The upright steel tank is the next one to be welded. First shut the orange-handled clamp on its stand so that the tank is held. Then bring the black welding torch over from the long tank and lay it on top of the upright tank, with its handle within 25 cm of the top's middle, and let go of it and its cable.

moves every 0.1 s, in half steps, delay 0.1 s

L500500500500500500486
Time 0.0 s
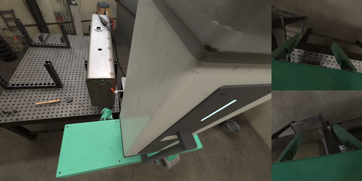C551 R554818364500600500402500480104e600741283 L484818371500600500402500480104e477747277

R525490498500510500500 L502488507506502505500
R562476495501524498500 L506470518515508510472
R594464490501536498500 L508452528524512515500
R605462487503542497500 L508448531527512518460
R604462488503542497500 L508446531527512518464
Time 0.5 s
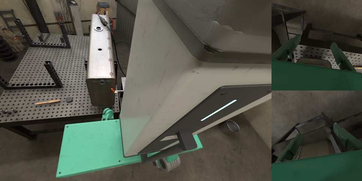C551 R566814363500600500400500496104e601739277 L485812375493599511401495485095e477747275

R606462490503542497500 L510446532527512518460
R607460491503542497500 L510446532527512518467
R606460490503542497500 L510448532527512518462
R607460491503542497500 L510446532527512518500
R606462490500542497500 L510444532527512518466
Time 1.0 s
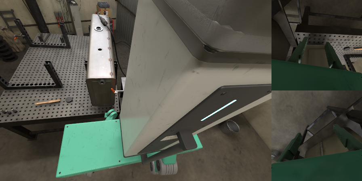C551 R591804361502600502405501531104e595734266 L487799382481592533402483492050e476747270

R606462490500542497500 L510444532527512518500
R605460487501542496500 L511444530527512518472
R605460484503542497500 L511444530527512520500
R605458484503542497500 L511442530529512519481
R604460483503542497500 L513442532527512518500
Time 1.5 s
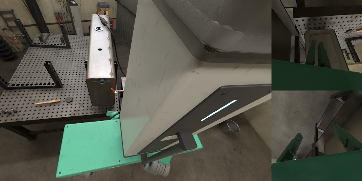C551 R616795358504600502421502561104e583733267 L489786390472579555405469496005e475746267

R605458481501542496500 L513442532527512518500
R606458477501540496500 L514440530527512518500
R609456476502534494500 L512440529527514518500
R608456474504530495500e503512552 L512442529527512518500
R609456469504530495500e513512553 L514442527527512518500
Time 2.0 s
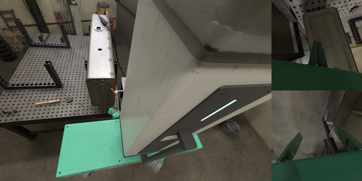C551 R642785353507600503444502583104e578733277 L492772397469561573410456498000e474746265

R611452468505530494500e522512555 L515440528527512518500e497502497
R611450465505528494500 L514438527529512519500
R607452462505528494500 L514442527529512519500
R609452461505528494500 L517442527527512518500
R607452460505528494500 L517438527527512518500
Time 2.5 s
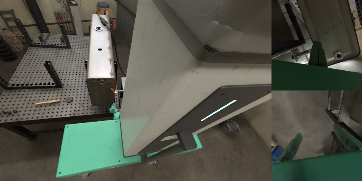C551 R668774345512599505466499594104e583735290 L495758404469538587418444495000e473747265

R606452458504528495500 L517438527527512518500
R606452458504528495500 L516440524527512518500
R606450458505528494500 L516440524527512518500
R604452460505528494500 L516440524527512518500
R606452458505528494500 L516438524529514519500
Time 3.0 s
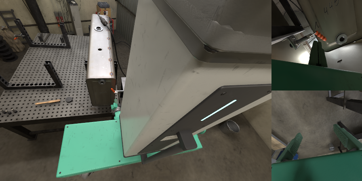C551 R693762336517598506488496599104e598733299 L499743410474514596426434490000e473747265

R584462469504522495500 L513452519522510514500
R543480484 L506476508512506507500
L502494501
hold
hold
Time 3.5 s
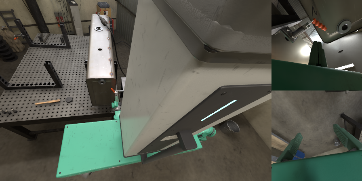C551 R706756330519598506500494600104e610730302 L501735413480500598431429486000e474747266

hold
R500500500
hold
R500500503
hold
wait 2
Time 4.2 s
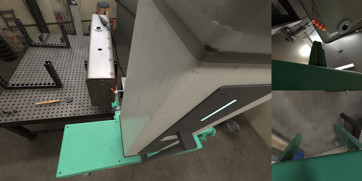C551 R706756331520598506500494600104e610730302 L501735413480500598431429486000e474747266

L493494530
L486490564
L481486588
L481490588
L483496580
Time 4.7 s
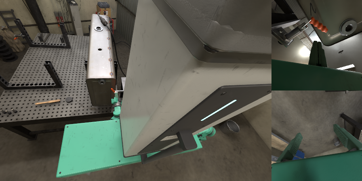C551 R706756331520598506500494600104e610730302 L499734425480500598431429485000e477747273

L482498574
L482504555
L479508534
L472518515
L465522504
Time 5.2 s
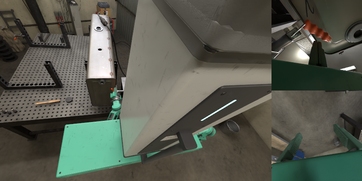C551 R706756331520598506500494600104e610730302 L494734438480500598431429485000e481746286

L464532496
L465540494
L470544495
L477546496
L484548497
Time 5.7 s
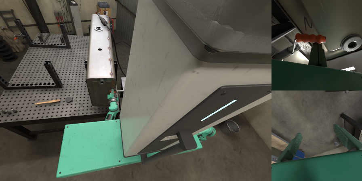C551 R706756331520598506500494600104e610730302 L487742438480500598431429486000e479747284

L494550498
L500546500
L507542501
L512534502
L517540501
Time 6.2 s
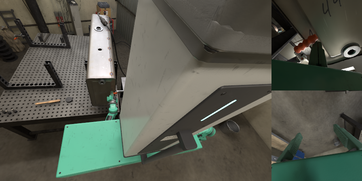C551 R706756331519598506500494600104e610730302 L486751438479499598431429484000e479747283

L521544502
L526548503
L529550503
L533554504
L533554504
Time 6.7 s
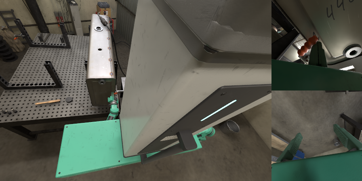C551 R705757331519598506500494600104e610730302 L488754438478497598432429483000e480747285

L533554504
hold
hold
hold
hold
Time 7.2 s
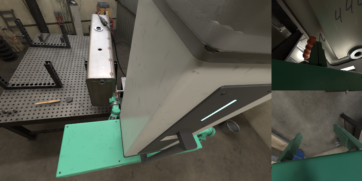C551 R706757331519598506500494600104e610730302 L492758439479498598431429484000e481747286

L491504479
L474480460493502499500
L458466436484502500500
L450454426479504500500e479490417
L447454424473506501500
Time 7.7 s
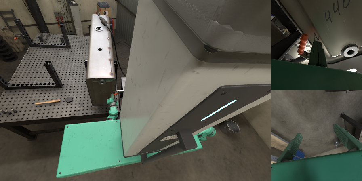C551 R706756331519598506500494600104e610730302 L486754431480505598431428489000e478748279

L446464418470506501500
L440466419467506501500
Re502516501 L431464421466506503500e503470437
L420458427465508502514
L411458435465508502511
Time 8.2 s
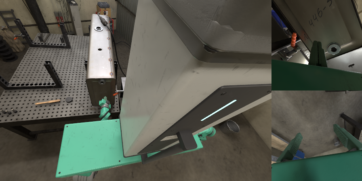C551 R706756331520598506500494600104e610730302 L471745411484529594432428511000e476744260

L406456447465508502527
L400456455465506502500
L397456461467506501540
L393454465467506501500
L390454470467506501540
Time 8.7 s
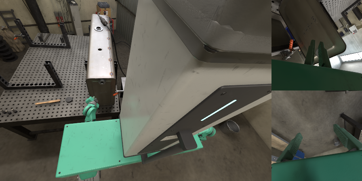C551 R706756331520598506500494600104e610730302 L449734399490554584434434535016e480739262

L387452473467506501535
L387454473469504503540
L390454473469504503500
L391454471470504501536
L390452470470506501500
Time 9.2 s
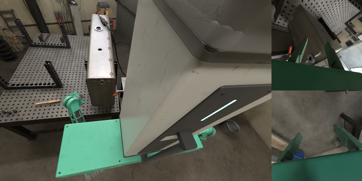C551 R706756331519598506500494600104e610730302 L422723392493573568437444554060e470734283

L388452468469506503532
L388450468469504503500
L390450470469504503522
L391450468470504501500
L388450468470506501500
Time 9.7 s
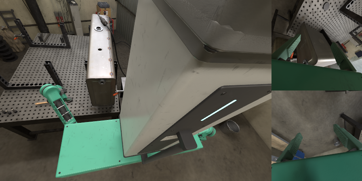C551 R706756331519598506500494600104e610730302 L396711384495588548440459569104e452718299

L391452468470506501500
L391452468471506504500
L392452470471504504500
L397454471472504502500
L398454472472504502500
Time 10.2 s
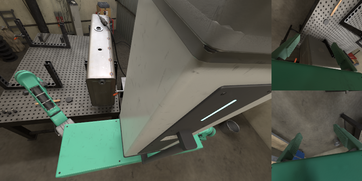C551 R706756331519598506500494600104e610730302 L370699376497597526444477579104e435693308

L404456474475504502500
L411460475476504503500
L417462477479504503500
L430468480482504503500
Re500502500 L459482489e484444507
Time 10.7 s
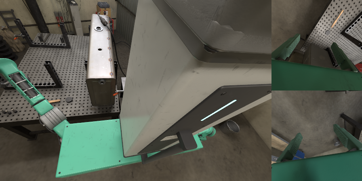C551 R706756331519598506500494600104e610730302 L347687369497600505448494585104e418665316

L487498497496500502500
hold
L500506503
Re500504500 Le500504500
R500492500 L499492502
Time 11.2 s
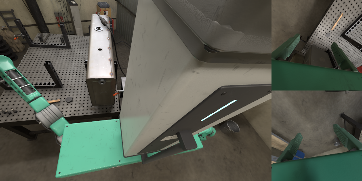C551 R706756331520598506500494600104e610731302 L345687368496600503448495585104e418661315

R500476500e502482501 L500478500e500478500
R500458500e500460500 L500458500e500460500
R500450500e498448499 L500450500e500452500
R500458500e497454500 L500458500e500458500
R500472500e498468499 L502474501e500472500
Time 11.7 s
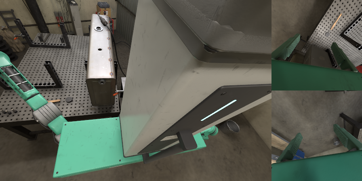C551 R706748331520598506500493600104e611725302 L345679368496600503448495585104e418655316

hold
hold
hold
hold
hold
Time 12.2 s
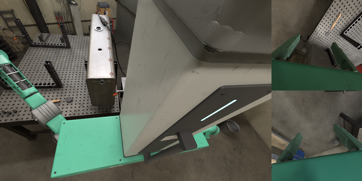C551 R706746331520598506500494600104e610721302 L345677369496600503448495585104e418652316

hold
B500502499
B501504497
B503508495
R500500500 B504512492
B505516489
L498498499 B505520487
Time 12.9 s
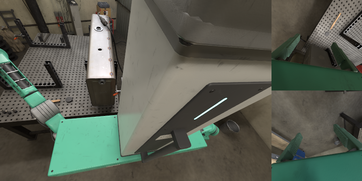C551 R704746329520598506501494600104e608721301 L343677372496600503449495586104e415651317

B507523485
B508526483
B509530480
B510534478
B511537476
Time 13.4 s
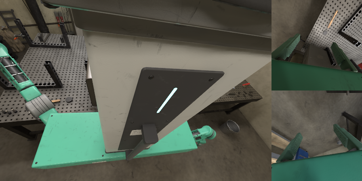C551 R694746320520598505507494600104e596721298 L336677383496600503454495588104e405651325

B512539474
B513543471
B515546469
B516549467
B516551466
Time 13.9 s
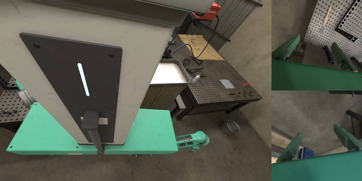C551 R674746307520598503517494598104e575721295 L324677405497600504463495593104e387651341

B517555464
B518557463
B519559461
R500500500 B520562459
B521563458
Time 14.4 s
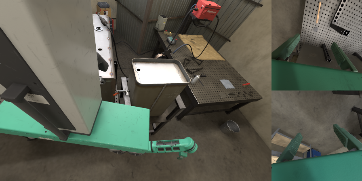C551 R647746293521598500529493595104e546721293 L313677435497600504475495597104e366651363

B522566456
B522567455
B522570453
B523571452
B524572452
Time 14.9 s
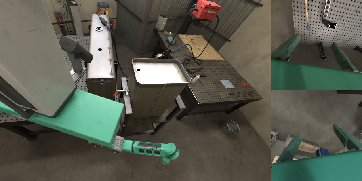C551 R611746281520598497544493589104e512721297 L304677474498600504490495599104e346651394

B524573452
B525575450
B525576449
B526576449
B526577449
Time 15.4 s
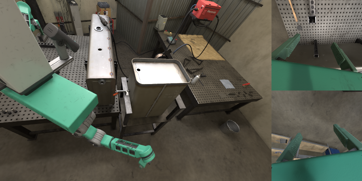C551 R570746274519598494559493580104e476721307 L301677518499600505508495600104e329651432

B526577449
B525577448
B525576449
B525576449
B526577449
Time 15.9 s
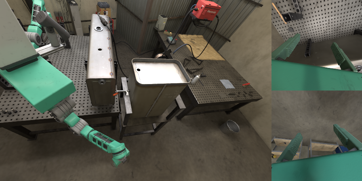C551 R527746274518598490573493568104e440721324 L307677563499600505526495596104e318651474

B525575450
B525575450
B524574450
B524573452
B523571453
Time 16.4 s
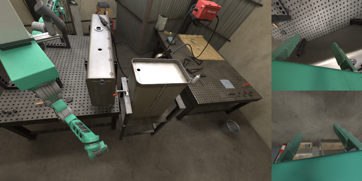C551 R484746282516598487584493554104e408721347 L321677607500600505543495590104e315651517

B523570453
B523569454
B522567456
B521566456
B520563458
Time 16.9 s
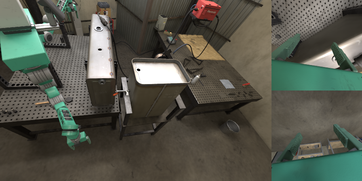C551 R447746297514598485592493539104e383721373 L340677644501600505558495582104e320651556

B520561459
B519558461
B518556463
B517554465
B516551466
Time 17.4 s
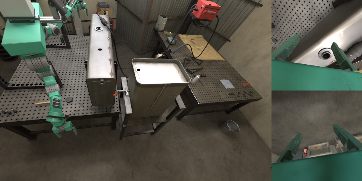C551 R418746314511598483596493526104e365721399 L361677673502600505569495573104e329651589

B515548468
B514545469
B513542472
B512539474
B511536477
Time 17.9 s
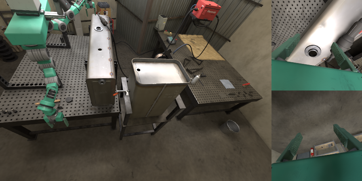C551 R396746330509598482599493514104e353721421 L381677693502600504576495564104e339651613

B510533479
B509529481
B507525483
B506522485
B505519487
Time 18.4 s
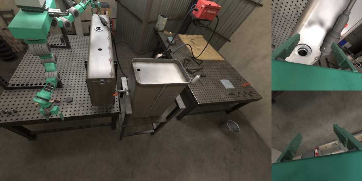C551 R383746342508598481600493507104e347721436 L395677705503600504581495558104e347651629

B505515490
B503511493
B502507496
hold
hold
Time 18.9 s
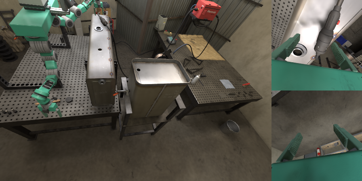C551 R378746348507598481600494504104e345721443 L401677710503600504583495556104e351651636

hold
hold
L528504500500502500500
L556512502498506499500
L568524503498508499500
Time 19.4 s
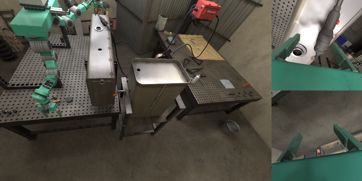C551 R378746348507598481600494504104e345721443 L402677710503600504583495556104e352651636

L557536504500506497500
L543556502
L530570502500502497500
L517580501
L507580501500502500490
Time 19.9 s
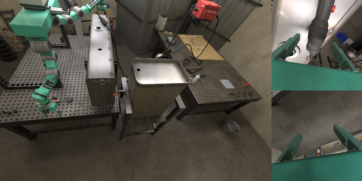C551 R378746348507598481600494504104e345721443 L415687711504600503585495552104e358654638

L502570501
L500556500500500500460
L500538500501498498460
L500526500501500498460
L500514500500500500460
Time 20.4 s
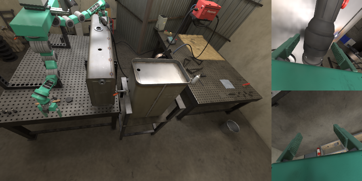C551 R378746348507598481600494504104e345721443 L416703711504600503585495552103e358666637

L500504500500500500460
L499498502500500500460
L500500500500500500460
L500500500500500500490
L500500500500500500490
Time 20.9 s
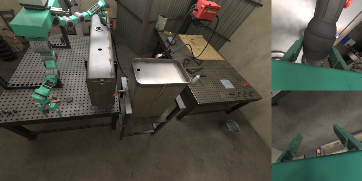C551 R378746348507598481600494504104e345721443 L416704711505600503585495552073e358667637

L500500500500500500490
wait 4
L499494502
L500486500503502497500
L503478503505500491500
L505468504510500485500
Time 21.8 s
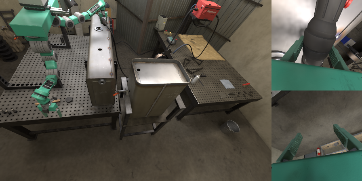C551 R378746348507598481600494504104e345721443 L416704711505600503585494552073e358669637

L509454508515498476500
L512442510519494471500
Re500498500 L518438510520490467500e482556487
L520430507521486466500
L525428508522488464500
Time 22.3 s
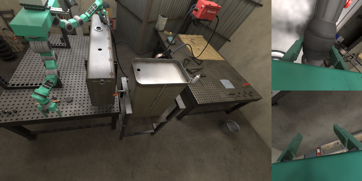C551 R378746348507598480600494504104e345721443 L418698712521597515580474554073e354678634

L528424508525488464500
L532428509526488467500
L533428507526482467500
L533422510524478471500
L532420509523474472500
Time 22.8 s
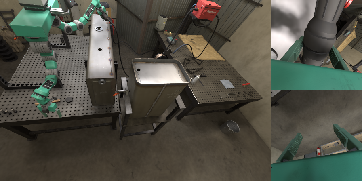C551 R378746348507598480600494504104e345721443 L424684714541583537563444554073e353688630

L532418509523472475500
L532418509524470478500
L532418509521468481500
L530416507520466483500
L526418506519464487500
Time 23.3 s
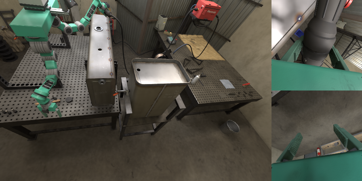C551 R378746348507598480600494504104e345721443 L431669716542568561539426555073e357689626

L523418507516462490500
L520418504512460492500
L517420504511460493500
L513424503507460495500
L510430503505460497500
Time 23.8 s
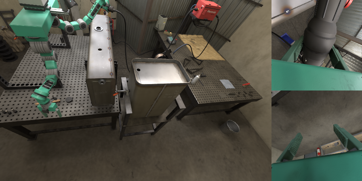C551 R378746348507598481600494504104e345721443 L437652718519559579515419557073e370673622

L506438502504460498500
L503446500504462498500
L498458499504466498500
L496462499504474498500
L497472500504484498500
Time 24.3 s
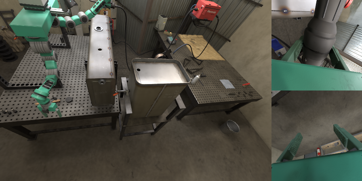C551 R378746348507598481600494504104e345721443 L437643718495559581498419559073e375656620

L500478500505494497500
hold
L501488498507500498500
L500486500
hold
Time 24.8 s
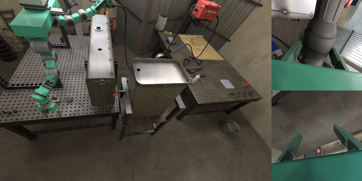C551 R378746348507598481600494504104e345721443 L437642718490558581494419558073e376651620

hold
hold
L502486501
L503484503505498497500
L503482503
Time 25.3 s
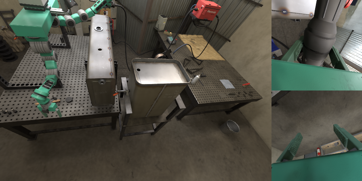C551 R378746348507598481600494504104e345721443 L437641718490558581494418557073e376651620

hold
L502486501504500498500
L502488501
hold
hold
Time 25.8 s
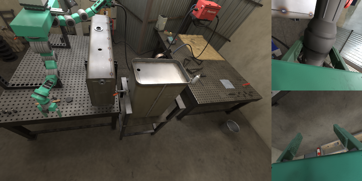C551 R378746348507598481600494504104e345721443 L437641718490557581493418557073e376651620

hold
B501497500
B504493500
B507488500
B509483500
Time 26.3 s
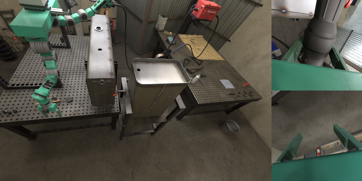C551 R378746347507598481600494504104e346721442 L438641717490557581493418557073e377651619

B511478500
B513474500
B516470500
B518466500
B520461500
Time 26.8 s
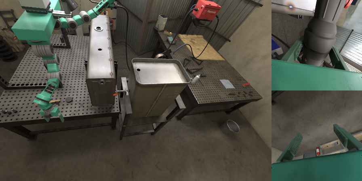C551 R387746337507598480600494504104e354721432 L446641707490557581493418557073e385651609

B522457500
B524454500
B526451500
B528447500
B529445499
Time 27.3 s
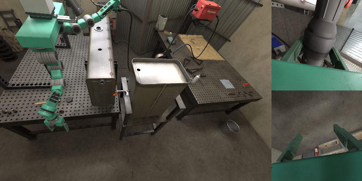C551 R404746318507598481600494504104e371721413 L463640689490557581493418557073e402651590

B530441499
B532438500
B533436500
B534435500
B535434500
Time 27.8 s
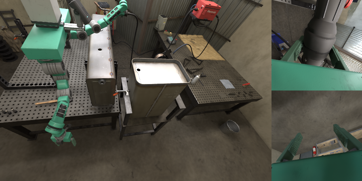C551 R426746292507598480600494504104e394721387 L486641663490557581493418557073e425651565

B536431500
B536431500
B536431499
B537430500
B537430500
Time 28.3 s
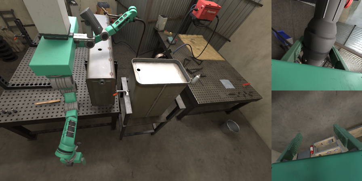C551 R452746262507598480600494504104e420721358 L512641633490557581493418557073e451651535

B537430500
B536431499
B536431500
B535433500
B534434500
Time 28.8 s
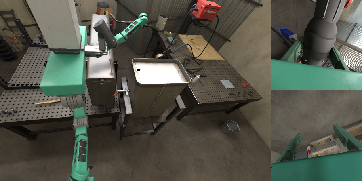C551 R482746229507598480600494504104e452721321 L542641599490557581493418557073e483651498

B533436500
B532438500
B531441500
B530443499
B528446499
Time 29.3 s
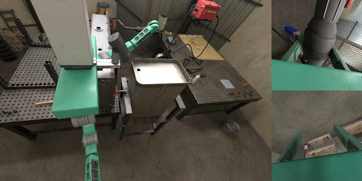C551 R503746204507598481600494504104e471721300 L564641575490557581493418557073e502651477

B526449500
B524453500
B523457500
B521460500
B519464500
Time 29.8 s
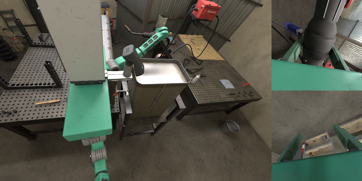C551 R522746182507598480600494503104e490721278 L583641553490557581493418557073e521651455

B517468500
B514473500
B512477500
B510482500
B507486500
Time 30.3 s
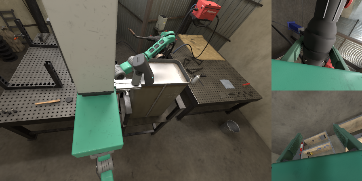C551 R534746169507598481600494503104e501721264 L595641539490557581493418557073e533651442

B504491500
hold
hold
hold
hold
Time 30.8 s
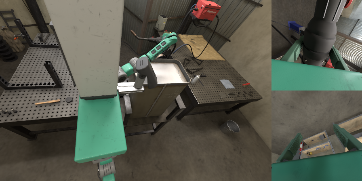C551 R537746166507598481600494503104e504721261 L598641536490557581493418557073e536651438

hold
L503490497
L507494482497496497500
L514498465490494497500
L520502439481488495500
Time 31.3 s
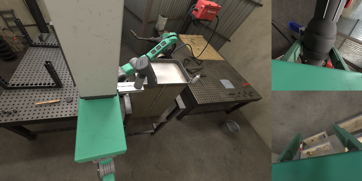C551 R536746166507598480600494503104e504721261 L598641535490559580492419558073e536650438

L521510416476486491500
L522522396472482490500
L524532384472482490500
L526538378471480488500
L531544380469480487500e507470470
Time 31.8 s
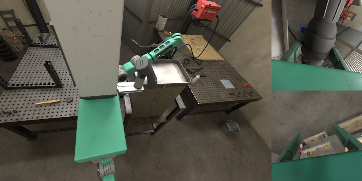C551 R537746166507598480600494503104e504721261 L602648515485575564478434572073e538641432

L536550389470480486500e508472475
L541552399472482484500e511488481
L546558408473486482500e513504488
L549558421473488482500e514516493
L550556432474490481500e514530502
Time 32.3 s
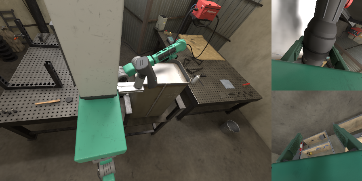C551 R537746166507598480600494503104e504721261 L611662489487591540458458581073e540639426

L548552443476492482500e510530503
L542552457477496483500
L536544467480500486500
L524536481484504491500
L515530489485506496500
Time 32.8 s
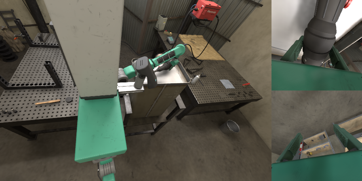C551 R537746166507598481600494503104e504721261 L622676477501597522445482581073e541647426

L508520494
L504520495495506496500
hold
L501512496
hold
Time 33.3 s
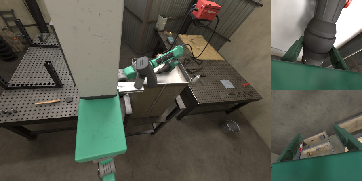C551 R537746166507598481600494503104e504721261 L624680476505598517446488583072e541651427

hold
L501506496496502502532
L501514496493502505500
L500512497
L500508497495502503500
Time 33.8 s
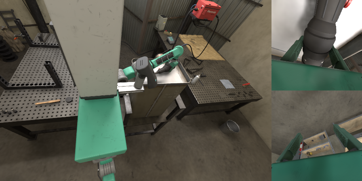C551 R537746166507598481600494503104e504721261 L624681476504598517446488583072e541650427

L500502497
L498502496
L496490499
L497464500
L496436499501500496500
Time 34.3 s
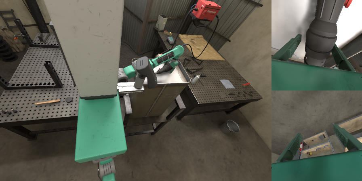C551 R537746166507598481600494503104e504721261 L624679476503599515447489584103e541645427

L493418496504500493500
L490404497507500488500e488472495
L491398495507500485500
L485406493509500484500
L481420489509500484500
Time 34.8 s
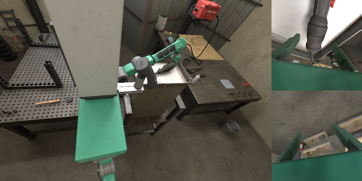C551 R537746166507598481600494503104e504721261 L623660475511598519446490584104e539639426

L481442489507500485500
L484462491505500488500
L490478497
L496492499501500498500
L498498499
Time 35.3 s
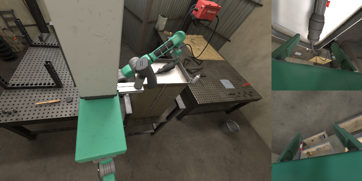C551 R537746166507598481600494503104e504721261 L619647473521595524445492583104e535640424

hold
hold
hold
hold
hold
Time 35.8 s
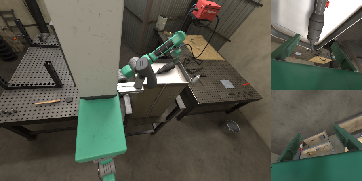C551 R537746166507598481600494503104e504721261 L619646473521595524445491583104e535640424

L500504500
L500506500
hold
hold
hold
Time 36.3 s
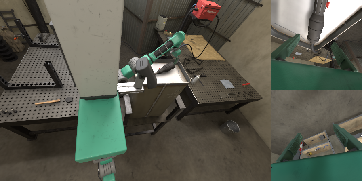C551 R537746166507598481600494503104e504721261 L619647473521595524445491583104e535640424

hold
hold
hold
hold
hold
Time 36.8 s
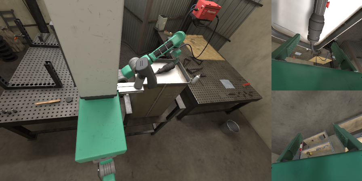C551 R537746166507598481600494503104e504721261 L619647473521595524445491583104e535640424

hold
hold
hold
hold
hold
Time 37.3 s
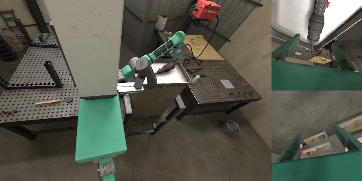C551 R537746166507598481600494503104e504721261 L619647473521595524445491583104e535640424

hold
hold
hold
hold
hold
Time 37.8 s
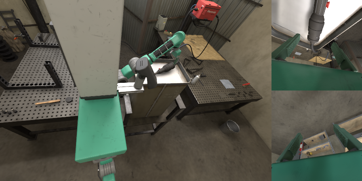C551 R537746166507598481600494503104e504721261 L619647473521595524445491583104e535640424

hold
hold
hold
hold
hold
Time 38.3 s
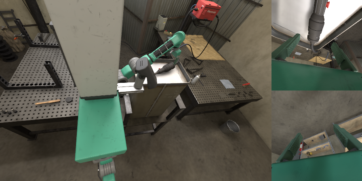C551 R537746166507598481600494503104e504721261 L619647473521595524445491583104e535640424

hold
hold
hold
hold
hold
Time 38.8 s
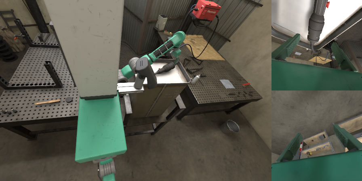C551 R537746166507598481600494503104e504721261 L619647473521595524445491583104e535640424

done
